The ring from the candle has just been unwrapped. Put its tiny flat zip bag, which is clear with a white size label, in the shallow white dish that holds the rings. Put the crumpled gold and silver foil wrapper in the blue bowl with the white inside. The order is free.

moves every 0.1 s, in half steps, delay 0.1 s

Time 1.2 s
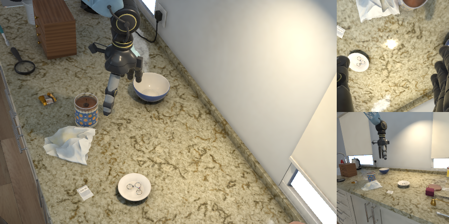C545 R488715485500600500532500595152t500408676i530590678m500590678r470590678e400574463

hold
Ri500503499r500503499
Ri500513494r500513494
Ri500520490r500520490
Ri500528482r500528482
Ri500522485r500522485
Ri500515489r500515489
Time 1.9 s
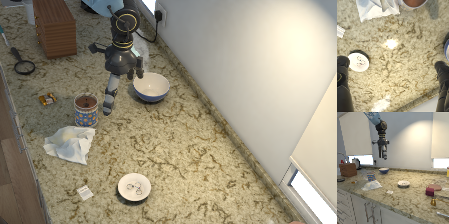C545 R488715485500600500532500595152t500407676i530613666m500590678r470613666e400574463

R500500500i500507494r500507494
hold
Ri500501499r500501499
R497500494t500504500m500497500
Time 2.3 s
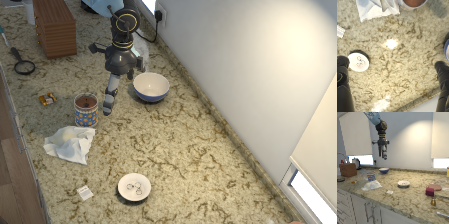C545 R488715485500600500532500595152t500407676i530621660m500590678r470621660e400574463

R497500488500502500500t500507500m500493500
R494502483500504500500t500510500m500490500
R492504481500504500500t500511500m500489500
R489508477500504500500t500510499m500490499
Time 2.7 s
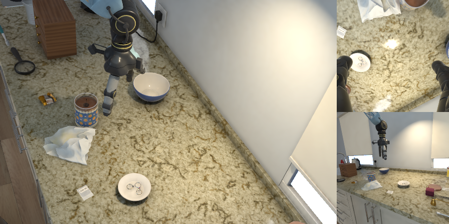C545 R488715483500600500533500594145t500414676i530623659m500583679r470623659e400573463

R489508475500506500500t500508499m500490499
R489508469500506500500t500506499m500490499
R488508465500508500500t500506500m500489500
R488510463500508500500t500507500m500489500
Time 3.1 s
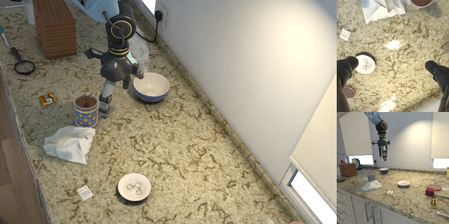C545 R486717478500600500536500593122t500425676i530623659m500570678r470623659e399572461

R488510463500508500500t500508500m500488500
R486512461500508500500t500508500m500488500
R483514458500510500500t500509500m500488500
R481516456500510500500t500509500m500488498
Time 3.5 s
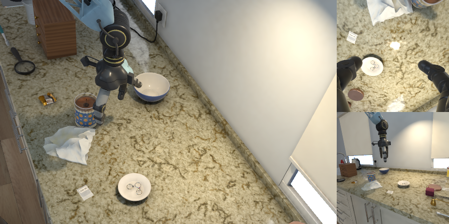C545 R483719469500600500543500591098t500433676i530623659m500554678r470623659e399571457

R481520456500510500500t500509500m500488492
R481520454500510500500t500509500m500489488
R483522450500510500500t500509500m500490485
R483522450500510500500t500509500m500496493e505500489
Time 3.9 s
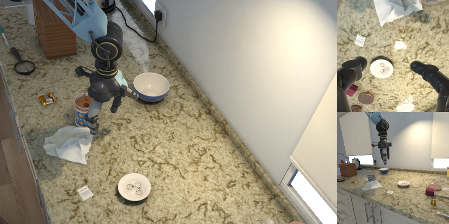C545 R479724460500600500549500587073t500443676i530623659m500539668r470623659e399570453

R481522450500510500500t500510496m500496494
R481524454498510500500t500511491
R483528454498510500500t500511486
R483530456500512500500t500511485
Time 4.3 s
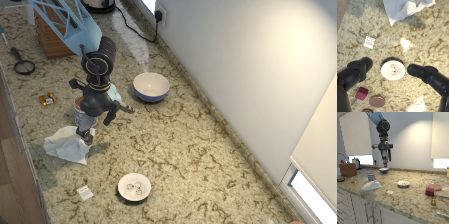C545 R475729450500600500555500583054t500455671i530623659m500533660r470623659e401571451

R485532455500512500500t500508495i500501499m500496499r500501499
R486532459500510500500t500507501i500498501m500487495r500498501
R486536461500510500500t500497501i500502498m500501500r500502498
R486538463500510500500t500499496
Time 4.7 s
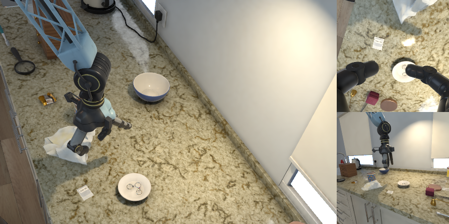C545 R472735441500600500562500579037t500466662i530620661m500526658r470620661e405573447

R486540465500510500500t500498497i500505496r500505496
R489540469500510500500t500500498i500505496r500505496
R489540475500510500500t500500499
R491542477500510500500
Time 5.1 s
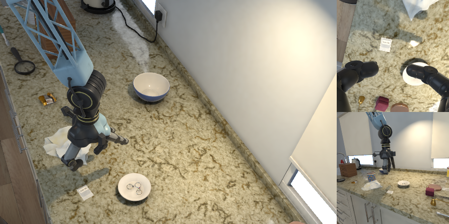C545 R470743435500600500567500574046t500464659i530623659m500533660r470623659e408576444

R494540481500508500500
R496540484500508500500i500502498r500502498
R497536488500508500500
R495534492500508500500
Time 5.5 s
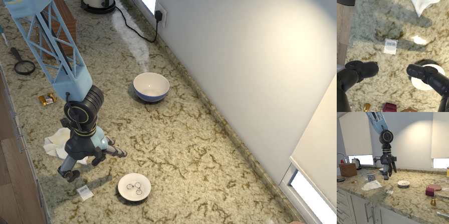C545 R469751431500600500571500570046t500464658i530623658m500533660r470623658e414581441

R497530494500506498500
R498528496500506498500
R500526496e515520506
R500522498500504500500e513516507
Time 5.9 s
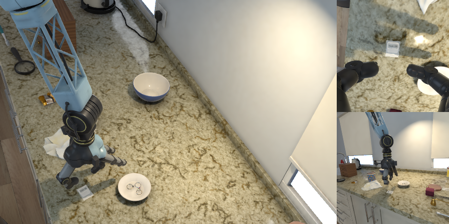C545 R468758429500600500575500566046t500464658i530623659m500533660r470623659e418585440

R498518500
R498512498500502500500
hold
hold
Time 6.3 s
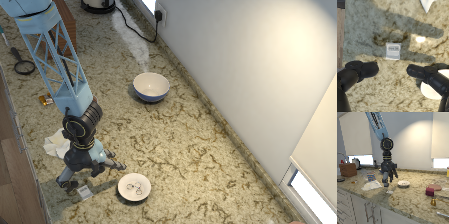C545 R468762429500600500576500564046t500464658i530623659m500533660r470623659e420588441

hold
R500504500
R502508500500496500500
R502514500500494500500
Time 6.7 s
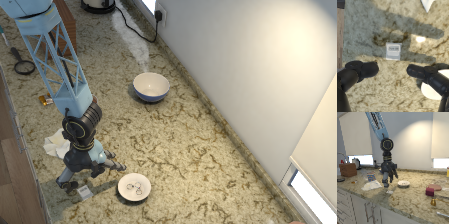C545 R468763429500600500576500565046t500464658i530623659m500533660r470623659e421589441

R500518500500492500500
R498522500500492500500
R498524500500490500500
R500526498500490500500
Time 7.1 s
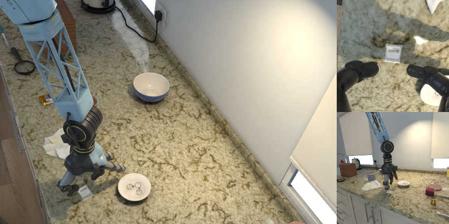C545 R468766429500600500572500569046t500464658i530623659m500533660r470623659e423591440

R500528498500490500500
R500528500
R500526502
R500522500500500498500
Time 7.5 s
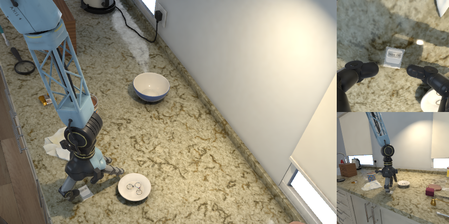C545 R468773429499600500569500573046t500464658i530623659m500533660r470623659e427596438

R500520498
R500516498
R502512500
hold
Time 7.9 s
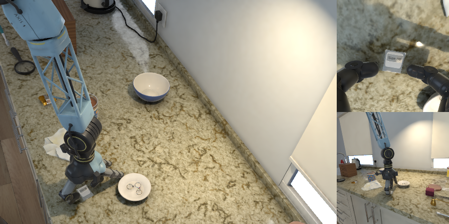C545 R468776429500600500569500573046t500464658i530623659m500533660r470623659e428598437

hold
hold
R498500500
R498502502
R496502504
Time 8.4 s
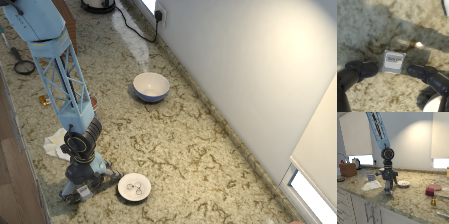C545 R468777429500600500569500573046t500464658i530623659m500533660r470623659e429599437

hold
R498502500
hold
R500502500
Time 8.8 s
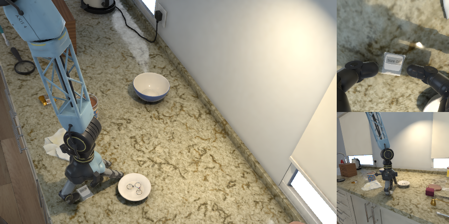C545 R468777429500600500569500573046t500464658i530623659m500533660r470623659e429599438

R500502500
R500502500
R500502500
R500502500
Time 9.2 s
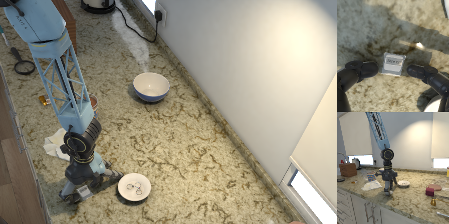C545 R468778429500600500569500573046t500464658i530623659m500533660r470623659e429600437

hold
R500502500
hold
R500500500
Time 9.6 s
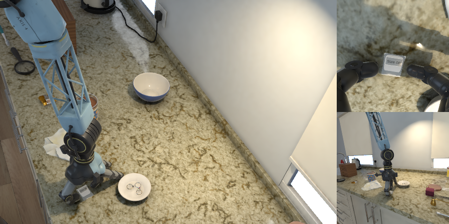C545 R468778430500600500569500573046t500464658i530623659m500533660r470623659e429600437

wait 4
R500502500
hold
R500502500
R500502500
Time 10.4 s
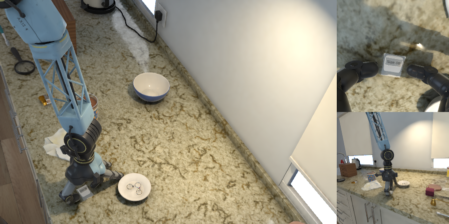C545 R468778430500600500569500573046t500464658i530623659m500533660r470623659e429600437

hold
R500502500
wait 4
Rt500502500i500502498m500497501r500502498
Rt500504500m500496501
Rm500495500
R498502498t500504500m500495500
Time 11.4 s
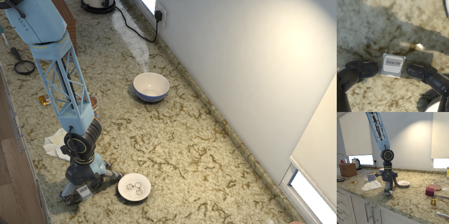C545 R468779430500600500569500573041t500466658i530622659m500531660r470622659e430600437

Rt500505500m500495500
Rt500505500m500495500
Rm500495500
Rt500503500m500495500
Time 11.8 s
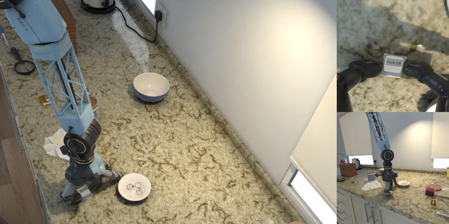C545 R468779429500600500569500573032t500470658i530622660m500526660r470622660e430600437

Rt500503500m500496500
Rt500503500m500496500
Rt500504500m500496500
Rt500504500m500496500
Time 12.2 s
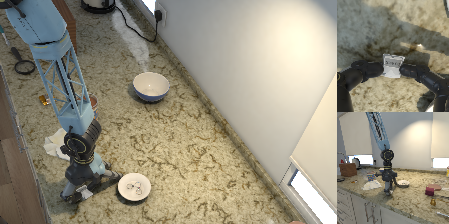C545 R468779429500600500569500573023t500473658i530622660m500520660r470622660e430601437

R500502500t500504500m500496500
Rt500504500m500496500
Rt500504500m500496500
Rt500504500m500496500
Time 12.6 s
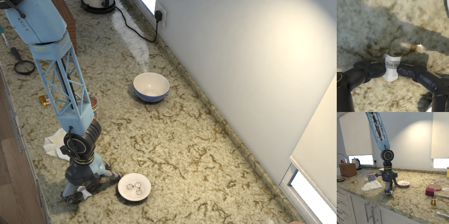C545 R468779429500600500569500573016t500477658i530622660m500516660r470622660e430601437

Rt500504500m500496500
Rt500504500m500496500
Rt500504500m500496500
Rt500504500m500496500
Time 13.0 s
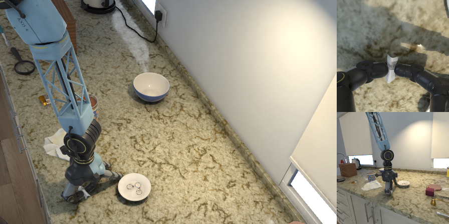C545 R468779429500600500569500573006t500481658i530622660m500511660r470622660e430601437

Rt500504500m500496500
Rt500504500m500496500
Rt500504500m500496500
Rt500504500m500495500
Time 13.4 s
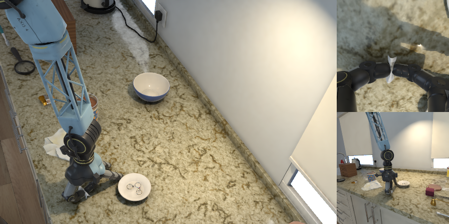C545 R468779429500600500569500573000t500485658i530622660m500508660r470622660e430601437

Rt500501500m500499500
Rt500503498i500501499m500495497r500501499
Rt500504498i500496503m500494497r500496503
R500502500i500493505r500493505
Ri500493505r500493505
R498502498i500494504r500495504
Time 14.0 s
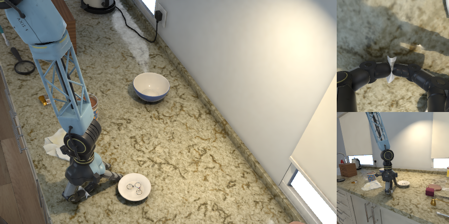C545 R468778430501600500568499573000t500485658i530618663m500508660r470618663e430600437

Ri500496503r500496503
Ri500497502
R498504496
Rr500498502
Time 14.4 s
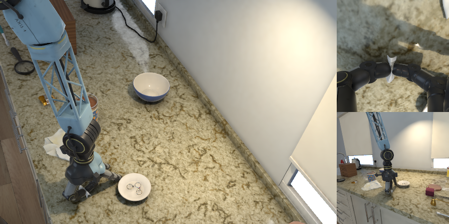C545 R469778430502600501568498573000t500485658i530613666m500508660r470613667e429600435

Ri500498501
R496504496
R498502496
hold
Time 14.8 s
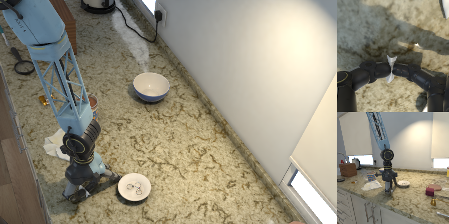C545 R468778430502600501569498573000t500485658i530612667m500508660r470613667e429600435

R498504496r500497502
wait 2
R498502496r500497502
Rr500496502
hold
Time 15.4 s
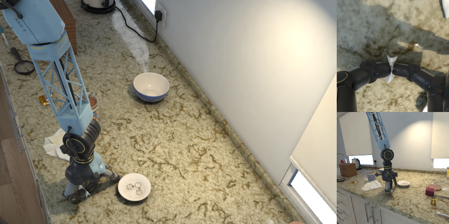C545 R468778430501600501568498573000t500485658i530611668m500508660r470612668e429599435

Rr500496503
Rr500493504
Rr500494504
Rr500498501
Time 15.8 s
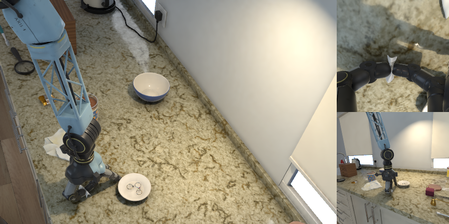C545 R469777430502600501568498573000t500485658i530610669m500508660r470610669e429599435

Rr500495503
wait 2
R498500498494500505500
R498496498495500507500
R498490498
R498486498496500504500r500495503
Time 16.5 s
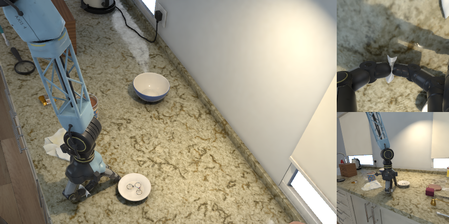C545 R468776430500600500568500573000t500485658i530608670m500508661r470608670e428599438

R496482496
R498480500r500497501
R500480500
R502480500r500498501
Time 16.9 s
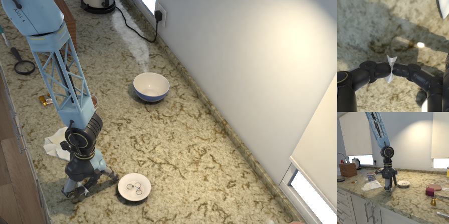C545 R468773430499600499568502573000t500485658i530605672m500508661r470602673e426596440

R500480500r500498501
R500480500
R502480500
R502482498
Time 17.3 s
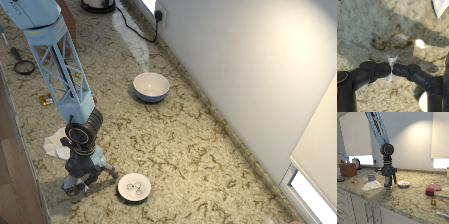C545 R468769430499600499568502573000t500485658i530605672m500508661r470600674e424593441

R500486498
R500488500
hold
hold
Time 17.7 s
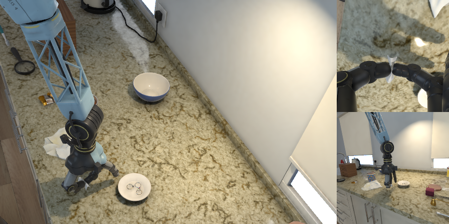C545 R468766430499600499568502573000t500485658i530605672m500508661r470600674e423591441

hold
R508498501
R516496502
R526494501
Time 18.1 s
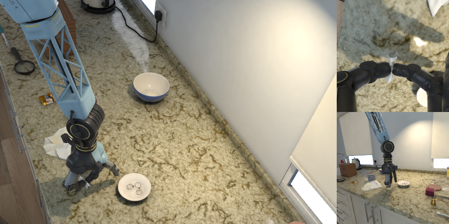C545 R470765430499600499568502573000t500485658i530605672m500508661r470600674e423591441

R532496503
R537494504
R541494504
R547494505
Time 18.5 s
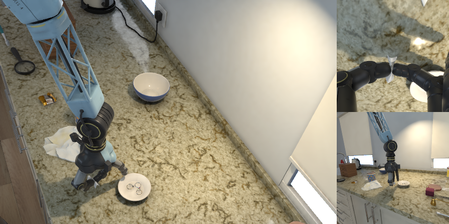C545 R477764431498600499568502573000t500485658i530605672m500508661r470600674e424593442

R553496504502500498500
R557496506
R557498506e515522510
R555500508
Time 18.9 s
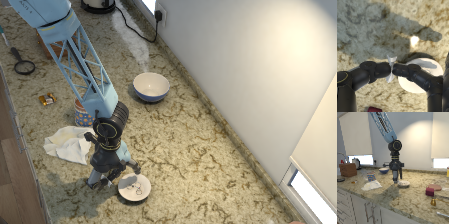C545 R489763432499600499568501573000t500485658i530605672m500508661r470600674e427597443

R555500508
R555502506
R553504504
R549508507
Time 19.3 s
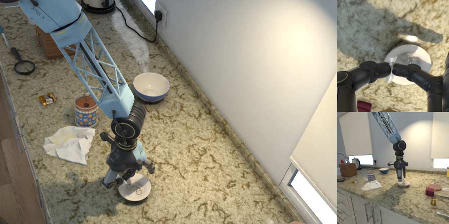C545 R500764433499600499569501573000t500485658i530605672m500508661r470600674e431603445

R545512505502500498500
R537516504
R526520501
R516520502
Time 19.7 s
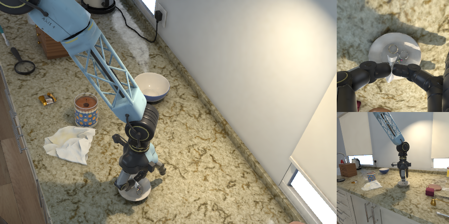C545 R507766434499600500568500573000t500485658i530605672m500508661r470600674e434608445

R508518501
hold
R500502500
hold
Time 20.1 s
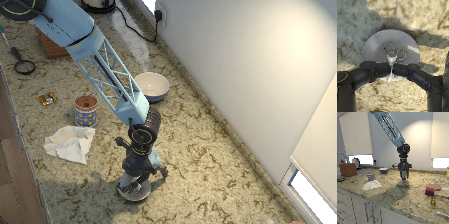C545 R509769434500600500569500573000t500485658i530605672m500508661r470600674e436612444

hold
hold
R498502498
R498504498
R498508500
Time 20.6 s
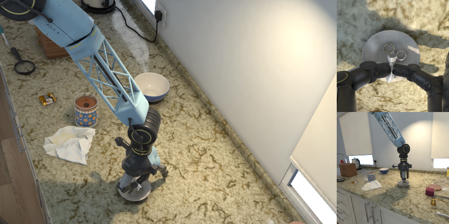C545 R509770435500600500569500573000t500485658i530605672m500508661r470600674e436612444

R500510500
R498510500
R498510498
R498512498
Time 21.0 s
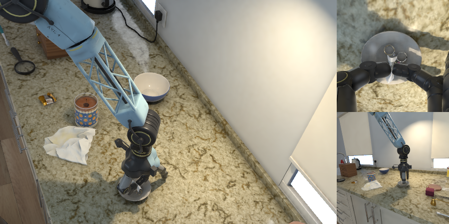C545 R509772435500600500569500573000t500485658i530605672m500508661r470600674e436613444

R498512500
R498510500
R496506500
R498504500
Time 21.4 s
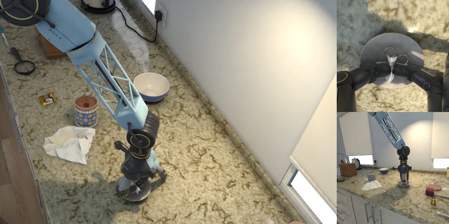C545 R508774434500600500569500573000t500485658i530605672m500508661r470600674e437614444

hold
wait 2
Rt500503498i500506496m500496497r500501499
Rt500495499i500509494m500505499r500509495
Rt500485501i500516488m500519500r500516490
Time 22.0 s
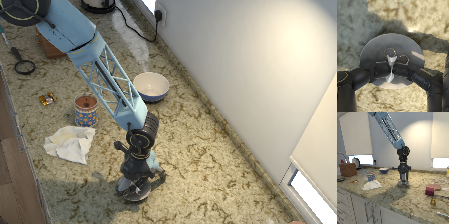C545 R508774435500600500569500573000t500485658i530606672m500508660r470601673e437614444

Rt500481500i500513490m500524500r500516490
Rt500484501i500507494r500516489
Rt500490500i500505496m500512500r500511491
Ri500505496m500505500
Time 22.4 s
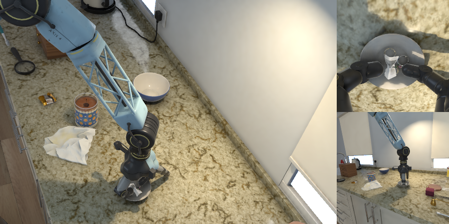C545 R508774435500600500569500573038t500468658i530616665m500530660r470620661e437614444

Rt500496501i500509492
Rt500497503i500506495m500498499r500500501
Rt500499503i500499500m500495499r500494505
Ri500495504r500493506
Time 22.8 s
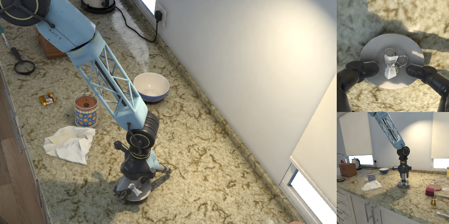C545 R508774435500600500569500573043t500465659i530621660m500531659r470624658e437614444

Rt500500501i500493505r500492506
Rt500500499i500496503m500500499r500492506
Rt500500498i500500499m500502500r500492506
Ri500505497r500493505
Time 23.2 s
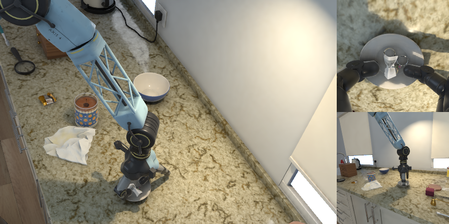C545 R508774435500600500568500573039t500465660i530611668m500527659r470615664e437614444

R498498498t500501498i500507495m500503501r500498501
R498492498t500500499i500508493r500503498
R500482498t500501500i500507494m500502501r500514489
R502474500t500499500i500505496m500502501r500513490
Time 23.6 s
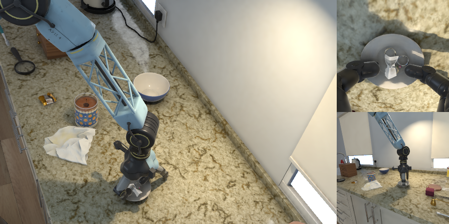C545 R508774434500600500569500573040t500466657i530616664m500530659r470611668e437614444

R500466500m500502501r500510492
R500462502500498500500i500506495r500505496
R500458502i500505496e485474508
R496458502i500505496e483472508
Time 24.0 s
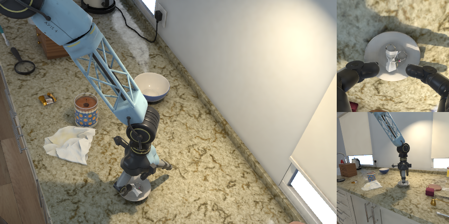C545 R508766435500600500568500573043t500466657i530620661m500532660r470624657e433608444

R494458503e483470506
R494456503e482470504
R494460503i500502498e482472504
R494464505e482476504
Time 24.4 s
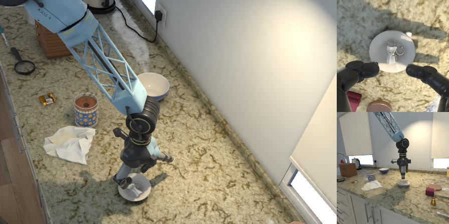C545 R507757435500600500568500573043t500465657i530623659m500532660r470625657e430601445

R494470505e486480503
R494476505i500503497e488484503
R494486505e492488503
R496494502e496496502
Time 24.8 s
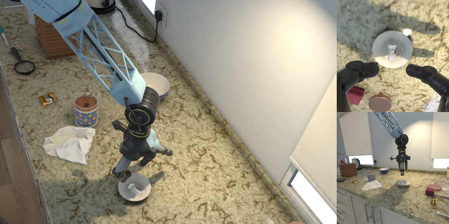C545 R506752436500600500568500573043t500465657i530622659m500532660r470625657e427598446

Re498498502
hold
hold
Rt500499502m500502501
Rt500491510m500511510
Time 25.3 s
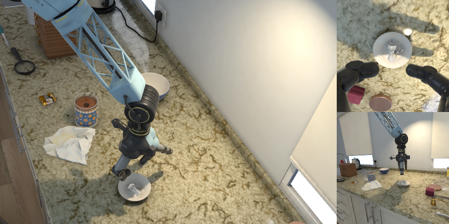C545 R506751436500600500568500573044t500465658i530622659m500532660r470625657e427598446

Rt500472519m500532518
Rt500456519m500547517
Rt500455511m500541509
Rt500470502
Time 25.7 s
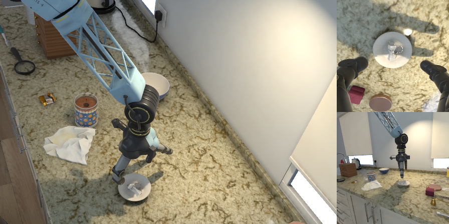C545 R506751436500600500568500573114t500434678i530622659m500571680r470625657e427598446

Rt500486498
Rt500494498m500506499
Rt500497499
R498498502t500498498i500502498m500499499
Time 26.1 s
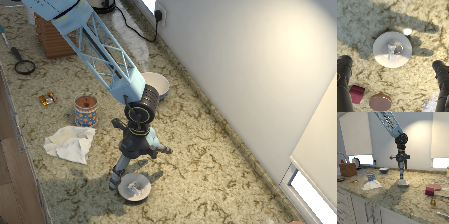C545 R506751436500600500568500573152t500411677i530622659m500589679r470625657e427598446

R495490507t500503499m500493500
R489482511t500506499m500490500
R484474516500502500500t500509499i500503497m500490499
R478474518t500510499m500490499
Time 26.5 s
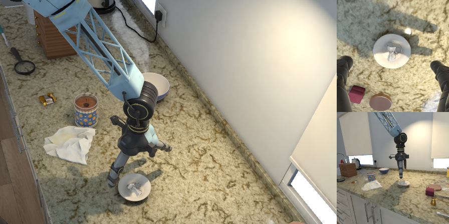C545 R504748439500600500568500573138t500417676i530621660m500579679r470625657e425595447

R474474525t500509499m500490499
R471472533500502500500t500507500m500490500
R464472538t500506500m500490500
R460470540t500507500m500489500
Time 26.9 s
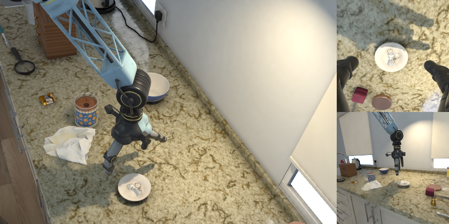C545 R498742445501600500569500572117t500426676i530621660m500567678r470625657e419588451

R455472545t500508500m500488500
R453472549500502500500t500508500m500488500
R449472554t500508500m500488500
R447474554500502502500t500509500m500495500e457468533
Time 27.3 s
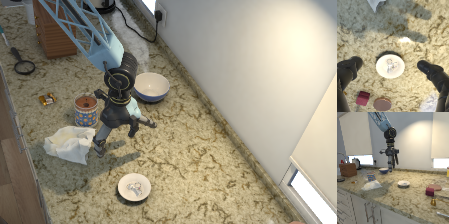C545 R490737453501600500570499572097t500433676i530621660m500554678r470625657e413583455

R446474556500502502500t500509500m500495500e455470535
R444474560500504502500t500509500e455468533
R440474563t500510500e453468531
R439478565500502502500t500498500
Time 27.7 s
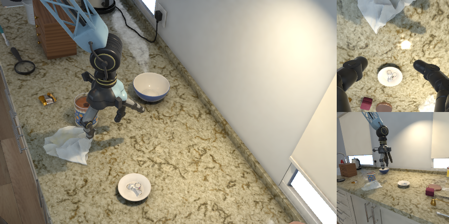C545 R478732465501600500571500570082t500443676i530621660m500548678r470625657e403576461

R437484567500502502500t500501500i500502498m500493500r500496503
R437484569500502500500t500501500i500504496m500499500r500499500
R433486572500502500500t500504500i500504496m500501500r500501500
R429486572500502502500t500504500m500503500
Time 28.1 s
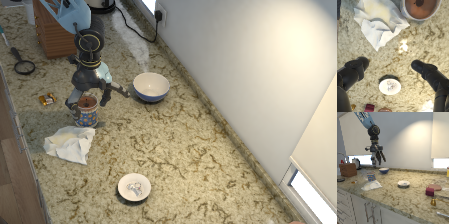C545 R463728481501600500573499569077t500445676i530620661m500546678r470623658e391569469

R431490572500504502500t500504500
R433492572t500501500m500498500
R431494574t500503499i500502498m500493499r500495505e453488535
R433496573500502500500t500502500i500505496m500501500r500500501
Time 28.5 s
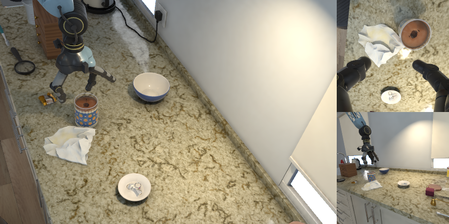C545 R449726496500600500574500567074t500448676i530620661m500545678r470624657e381565475

R433502573t500502500
R435504573500504502500i500505496r500502498
R437508571i500504496m500502500
R439514569i500502498
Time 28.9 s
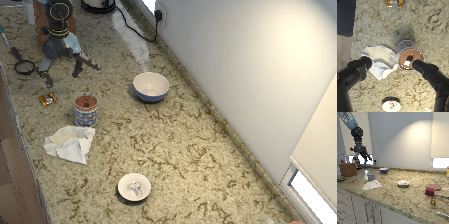C545 R435727511500600500576500566074t500450676i530623658m500547678r470623659e373564482

R441520565500502500500
R444526562r500503497
R450534558502502500500
R459542551502502500500e493524547
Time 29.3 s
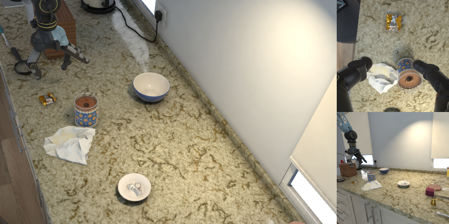C545 R424732524500600500576500565074t500450676i530624657m500548678r470623659e369567490

R466550542
R473556533500502500500
R482558522
R489558513502502500500
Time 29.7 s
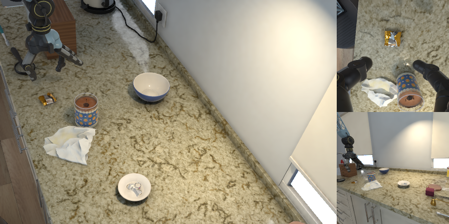C545 R418744532500600499577500563074t500450676i530624657m500548678r470622659e371574500

R493554507
R494550505
R498544502
R498538500500502500500
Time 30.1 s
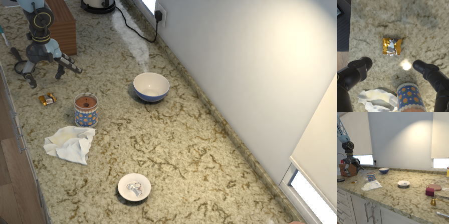C545 R417753533500600500578500563074t500450676i530624657m500548678r470622659e375579504

R500530500
R498522498
hold
hold
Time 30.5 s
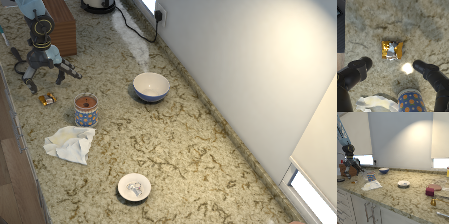C545 R417759533500600500578500562074t500450676i530624657m500548678r470622659e379584507

hold
hold
R500506498
R500512498
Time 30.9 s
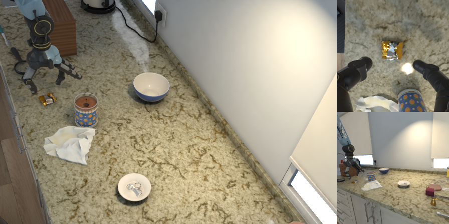C545 R417759533500600500578500562074t500450676i530624657m500548678r470622659e379584507

R498518496
R498522496
R498526496
R500528496
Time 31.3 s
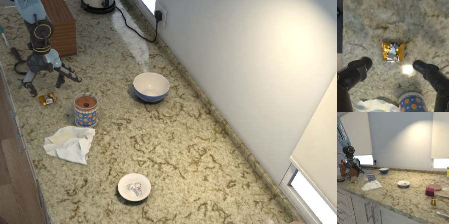C545 R417764532500600500578500562074t500450676i530624657m500548678r470622659e382587508

R500530498
R500528498
R500528498
R500524498
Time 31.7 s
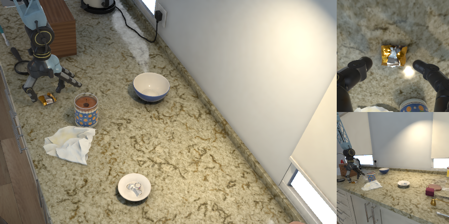C545 R417770532500600500578500562074t500450676i530624657m500548678r470622659e385591510

R500518500
R500514498
hold
R500502498
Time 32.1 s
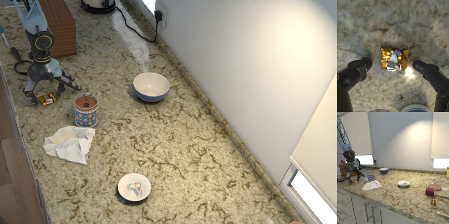C545 R417773531500600500578500562074t500450676i530624657m500548678r470622659e387594511

hold
hold
R500500500
R500502500
R500504498
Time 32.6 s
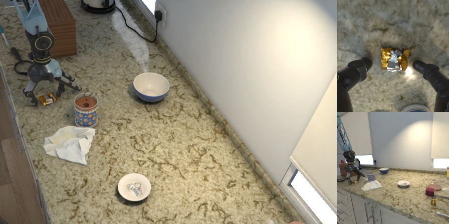C545 R417773532500600500578500562074t500450676i530624657m500548678r470622659e387594511

R500504498
R500504498
R500500500
hold
hold
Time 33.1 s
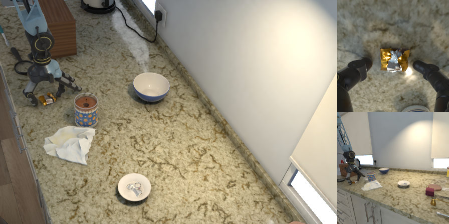C545 R417774531500600500578500562074t500450676i530624657m500548678r470622659e387594511

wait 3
Rt500502500m500498501r500502498
Rt500505500m500495500
hold
Rt500505500m500495500r500503497
Rt500505500m500495500
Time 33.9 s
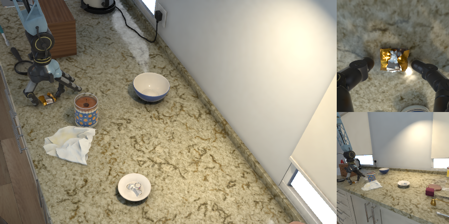C545 R417774531500600500578500562067t500454676i530624657m500544678r470621660e387594511

Rt500505500m500495500
Rt500505500m500495500
Rt500505500m500495500
Rt500505500m500495500
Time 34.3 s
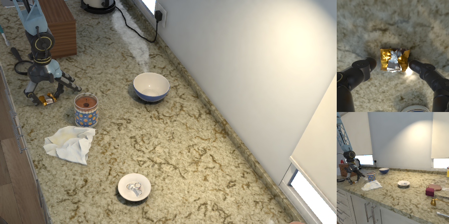C545 R417774531500600500578500562057t500459676i530624657m500539678r470621660e387594511

Rt500505500m500495500
Rt500506500m500495500
Rt500506500m500495500
Rt500506500m500495500
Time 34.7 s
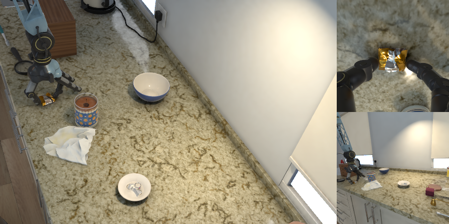C545 R417774531500600500578500562048t500463676i530624657m500534678r470621660e387594511

Rt500506500m500495500
Rt500506499m500495500
Rt500506499m500495500
Rt500506500m500495500
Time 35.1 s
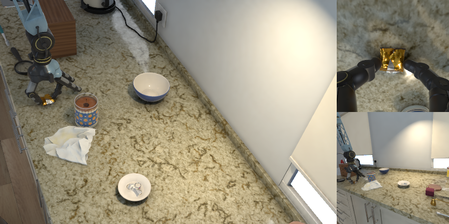C545 R417774531500600500578500562036t500469676i530624657m500528678r470621660e387594511

Rt500505500m500495500
Rt500505500m500495500
Rt500505500m500495500
Rt500505500m500495500
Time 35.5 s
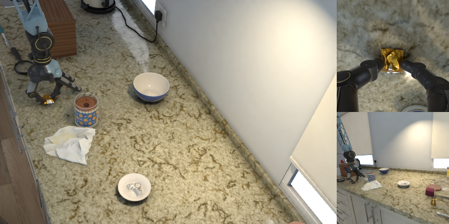C545 R417774531500600500578500562026t500474676i530624657m500523678r470621660e387594511

Rt500505500m500495500
Rt500505500m500495500
Rt500505500m500495500
Rt500505500m500495500
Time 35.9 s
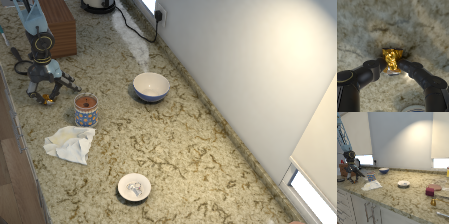C545 R417774531500600500578500562016t500478676i530624657m500518678r470621660e387594511

Rt500506500m500495500
Rt500506500m500494500
Rt500506500m500494500
Rt500506500m500494500
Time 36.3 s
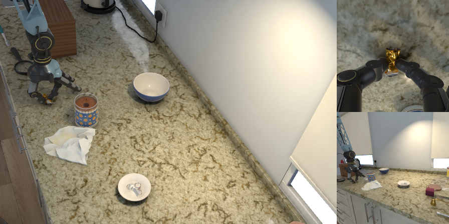C545 R417773531500600500578500562006t500483676i530624657m500512679r470621660e387594511

Rt500506500m500494500
Rt500506499m500494499
Rt500506499m500493499
Rt500507499
Rt500504498i500499501m500494497r500503497
Rt500507497i500494505m500490496r500499500
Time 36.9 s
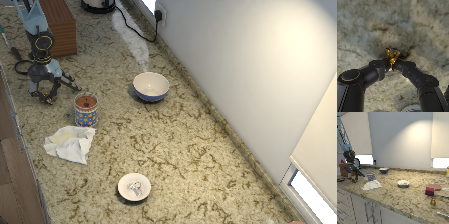C545 R417773531500600500578500562000t500486677i530624657m500509680r470621660e387594511

Ri500493506r500497502
Ri500492506r500497503
Ri500492506r500499501
Ri500492506
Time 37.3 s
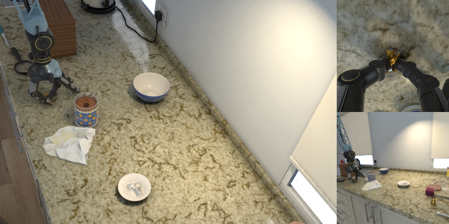C545 R417773531500600500578500562000t500486677i530616664m500509679r470615665e387594511

Ri500492505r500499501
Ri500493504
hold
Ri500497502
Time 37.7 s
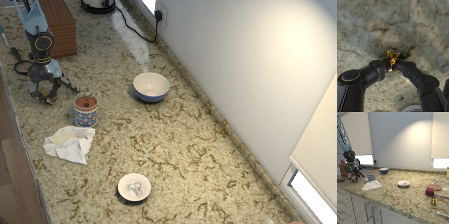C545 R417773531500600500578500562000t500486677i530606670m500509679r470614666e387594511

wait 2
R500498500
R500492500
R500486500
R500482498
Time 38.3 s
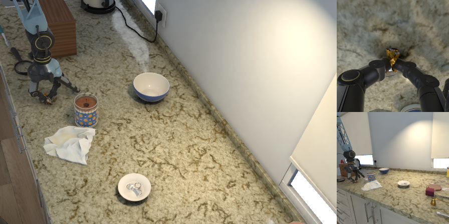C545 R417772532500600500578500562000t500486677i530605671m500509679r470614666e387594511

R500478498
R500476500
R500474500
R498472500
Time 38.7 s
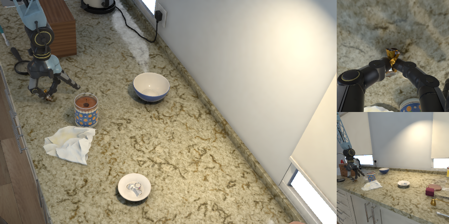C545 R417767531500600500578500562000t500486677i530605671m500509679r470614666e384589509

R498472500
R500472500
R500474498
R500478498
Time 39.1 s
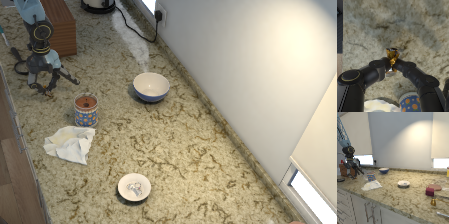C545 R417762532500600500578500562000t500486677i530605671m500509679r470614666e382586507

hold
R500496500
hold
hold
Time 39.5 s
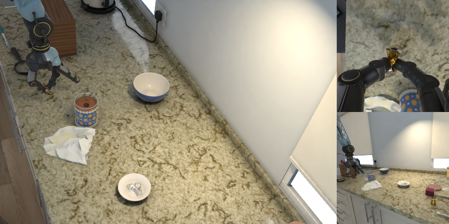C545 R417760531500600500578500562000t500486677i530605671m500509679r470614666e380584506

R502492502
R506482503
R515474506
R521470506
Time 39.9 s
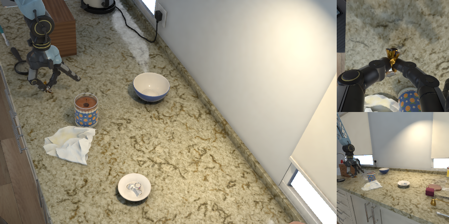C545 R418757532500600500578500562000t500486677i530605671m500509679r470614666e379582505

R529468509
R537466510
R546466513
R552468515
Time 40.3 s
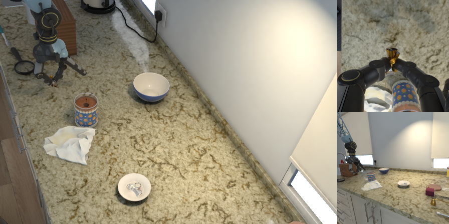C545 R425750534500600500578500562000t500486677i530605671m500509679r470614666e378580503

R560470516
R566470515
R570474517
R572476516
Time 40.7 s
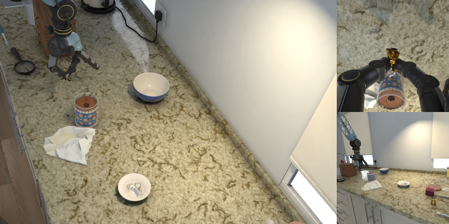C545 R439744538500600500578500562000t500486677i530605671m500509679r470614666e381581502

R576480516e526518501
R578480518e526522503
R580480518e530524503
R584480517e534528502
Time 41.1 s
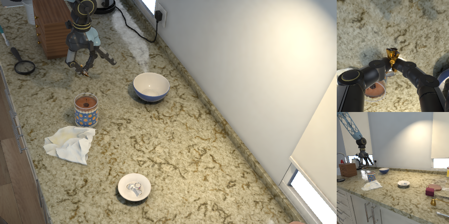C545 R455740542500600500578500562000t500486677i530605671m500509679r470614666e387585502

R586482517e536532502
R586488515e541538504
R588490515e543540503
R588492515e545544503
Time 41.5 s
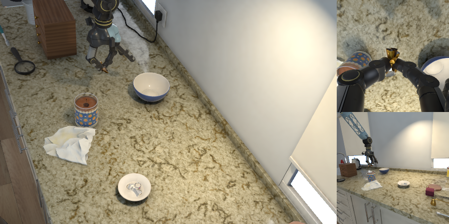C545 R473737545500600500578501562000t500486677i530605671m500509679r470614666e395593503

R588498515e547550503
R586502513e547554503
R584504511e546556501
R581506509e546558501
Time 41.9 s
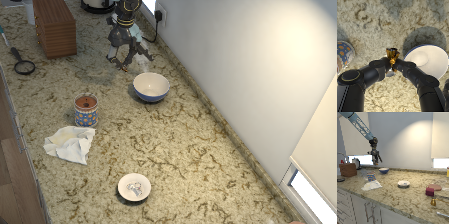C545 R491737548499600499578501562000t500486677i530605671m500509679r470614666e405604504

R577508510e544560499
R572512510e542562500
R565518507e540564500
R559522504
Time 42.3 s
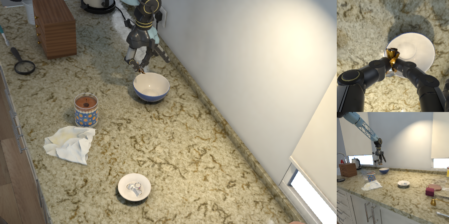C545 R504739550499600500578501562000t500486677i530605671m500509679r470614666e412614504

R550528501
R540534500
R528536501
R518536500
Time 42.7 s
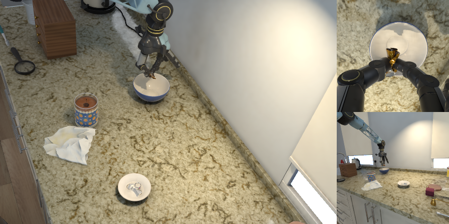C545 R514745551500600500578501562000t500486677i530605671m500509679r470614666e419627503

R508532501
R502526500
R502514500
hold
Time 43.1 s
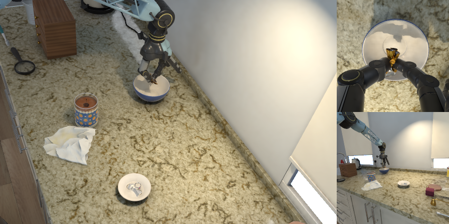C545 R516751551500600500578500562000t500486677i530605671m500509679r470614666e422634503

hold
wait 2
R500502500
R500506500
R500510500
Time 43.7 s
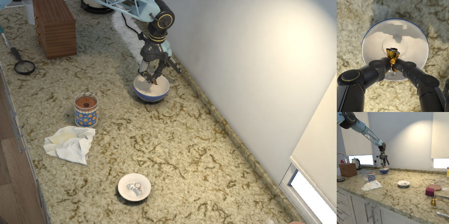C545 R516752551500600500578500562000t500486677i530605671m500509679r470614666e422634503

R502512500
R502512500
R502512500
R502510502
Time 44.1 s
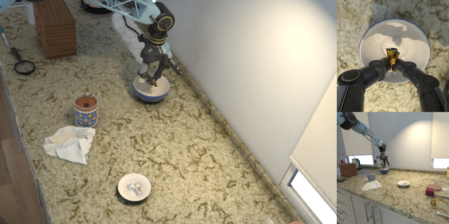C545 R516754551500600500578500562000t500486677i530605671m500509679r470614666e423637503

R502510500
R502510500
R500512500
R500512500
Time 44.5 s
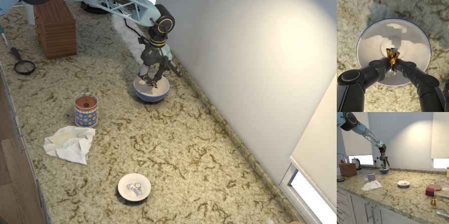C545 R517757551500600500578500562000t500486677i530605671m500509679r470614666e424639503

R500512500
R500510500
R500510500
R500510500
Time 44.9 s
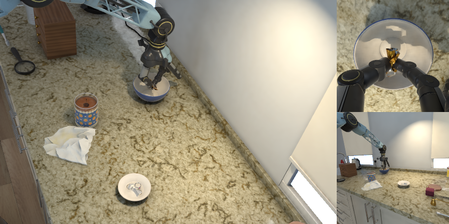C545 R517759551500600500578500562000t500486677i530605671m500509679r470614666e424641504

R500512500
R500512500
R500512500
R500512500
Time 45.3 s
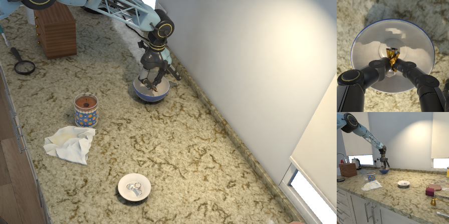C545 R517761552500600500578500562000t500486677i530605671m500509679r470614666e424642504

R498512498
R498510500
R500510500
R500510500
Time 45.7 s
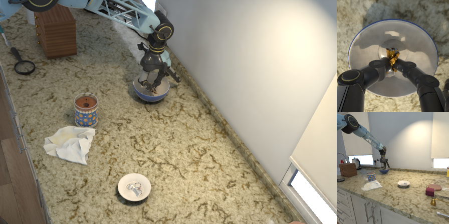C545 R517764552500600500578500562000t500486677i530605671m500509679r470614666e425644504

R500510500
R500510500
R500512500
R500512498
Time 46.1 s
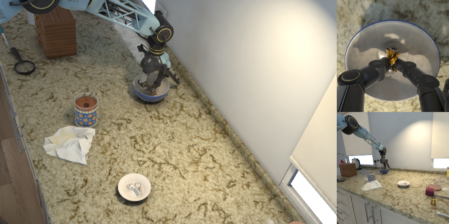C545 R517766552500600500578500562000t500486677i530605671m500509679r470614666e425646504

R500512498
R500510498502498500500
R500510500
R500508500500500500500
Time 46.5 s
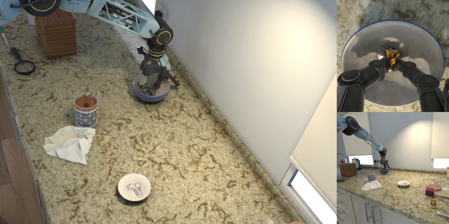C545 R517769552500600500578500563000t500486677i530605671m500509679r470614666e425647504

R500508500
hold
hold
hold
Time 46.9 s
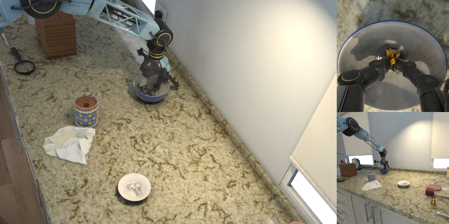C545 R517770552500600500578500563000t500486677i530605671m500509679r470614666e426649504

hold
hold
Rt500501498i500505497m500497497r500502498
Rt500490499i500513491m500511499r500507495
Rt500483499i500516489m500520499r500508494
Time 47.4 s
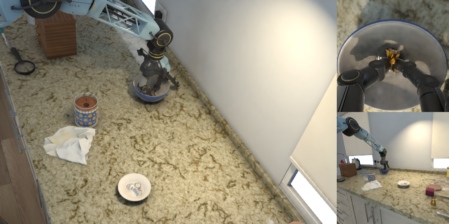C545 R517770552500600500578500563001t500485676i530610668m500509678r470616665e426649504

Rt500483500i500515489m500521500r500509492
Rm500514500
Rm500506500r500503497
Rr500503497
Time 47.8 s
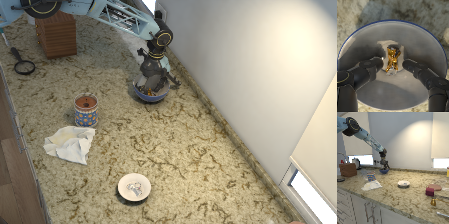C545 R517770552500600500578500563036t500470676i530623658m500529678r470620661e426649504

Rr500503497
Rr500503497
Rr500503497
Rr500503497
Rr500503497
Rr500503497
R500494500r500503497
R500486500
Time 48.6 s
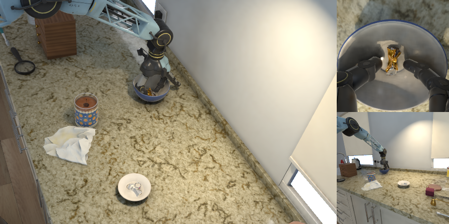C545 R517770552500600500578500563038t500468676i530623658m500530678r470617664e426649504

R500478500r500505496
R498472500r500506495
R498466500
R500462498r500505496
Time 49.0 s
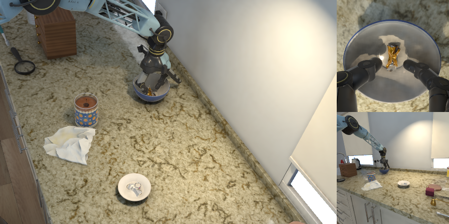C545 R517765552500600500578500563038t500468676i530623658m500530678r470619662e425644504

R500460498r500505496
R500458500r500505496
R498458500r500503497
R500458500e490478505
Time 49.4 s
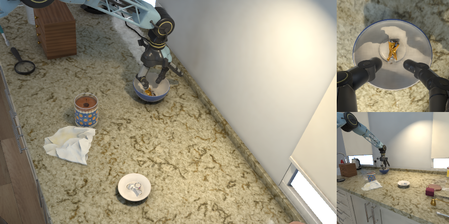C545 R517758552500600500578500563038t500468676i530623658m500530678r470623659e424640503

R500464498
R500470498
R500482498
hold
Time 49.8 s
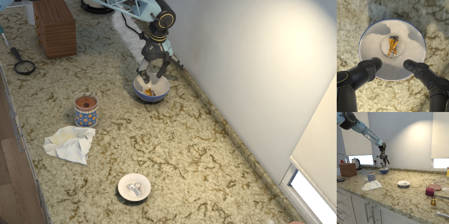C545 R517750552500600500578500563038t500468676i530623658m500530678r470624657e422635503

R498500500
hold
hold
hold
R500494500t500497500m500503500
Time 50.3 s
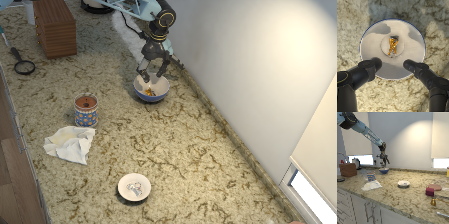C545 R517750552500600500578500563038t500468676i530623658m500530678r470624657e422635503

R500488500t500493500m500507500
R500482498t500490500m500510500
R498480496t500488500m500511500
R498478496t500488500m500512500
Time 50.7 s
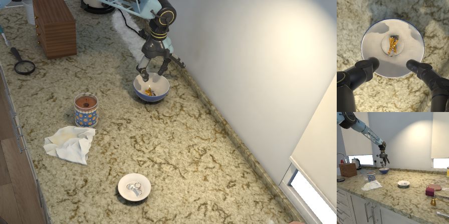C545 R517747551500600500578500563055t500460676i530623658m500539678r470624657e422633503

R498474496t500487500m500512500
R497470494t500487500m500512500
R495468492t500487500m500512500
R493468489t500487500m500512500
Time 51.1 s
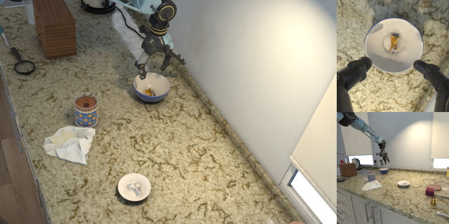C545 R516742550500600500578500563083t500446676i530623658m500553678r470624657e421628502

R491466489t500487500m500512500
R488466485t500488500m500512500
R486464483t500487500m500512500
R486464481t500486500m500512500
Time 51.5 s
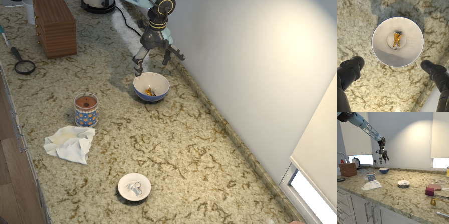C545 R515736548500600501578500563108t500434676i530623658m500565679r470624657e419623501

R486464481t500487500m500511500
R484466480t500489499m500511499
R484466478t500488499m500511499
R481468476t500488500m500512500
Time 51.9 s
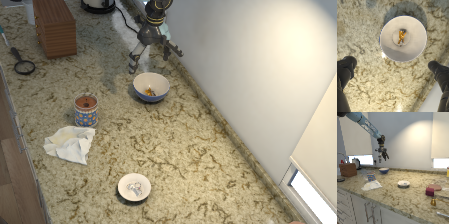C545 R511728544500600501578499563139t500418676i530623658m500581678r470624657e415612498

R479470474t500489500m500510500
R479470476t500494500
R479472476t500497500
R482472478
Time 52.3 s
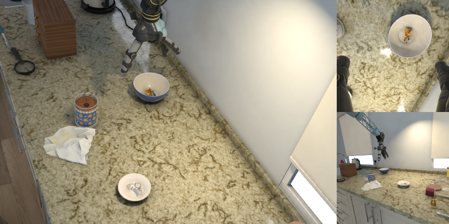C545 R508722539500600501578499563152t500408676i530623658m500591678r470624657e412605496

R482474478
R482476478
R482478480
R484482480
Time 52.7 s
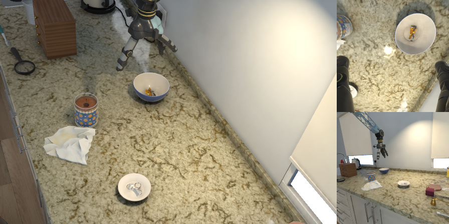C545 R503717534500600501578499563152t500407676i530623658m500591678r470624657e408597493

R484484482
R486486483
R489488487e486488501
R491490489498500500500e488490503
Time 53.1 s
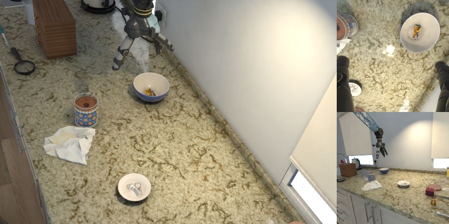C545 R501714531500600501578499563152t500407676i530623658m500591678r470624657e405592491

R491494493
hold
R500498496
hold
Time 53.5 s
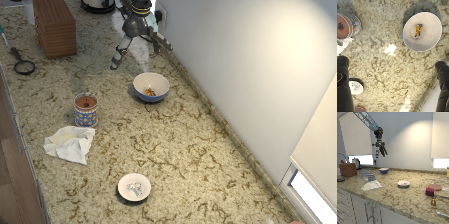C545 R500713530500600500578500563152t500407676i530623658m500591678r470624657e404591491

hold
hold
hold
hold
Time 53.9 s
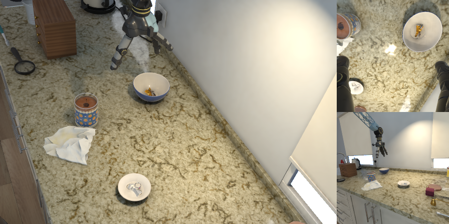C545 R500713530500600500578500563152t500407676i530623658m500591678r470624657e404591491

hold
hold
hold
hold
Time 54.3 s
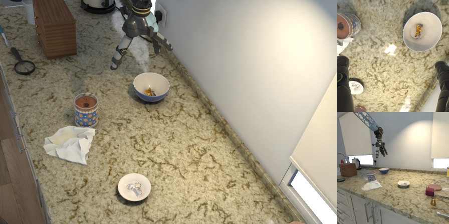C545 R500713530500600500578500563152t500407676i530623658m500591678r470624657e404591491

done
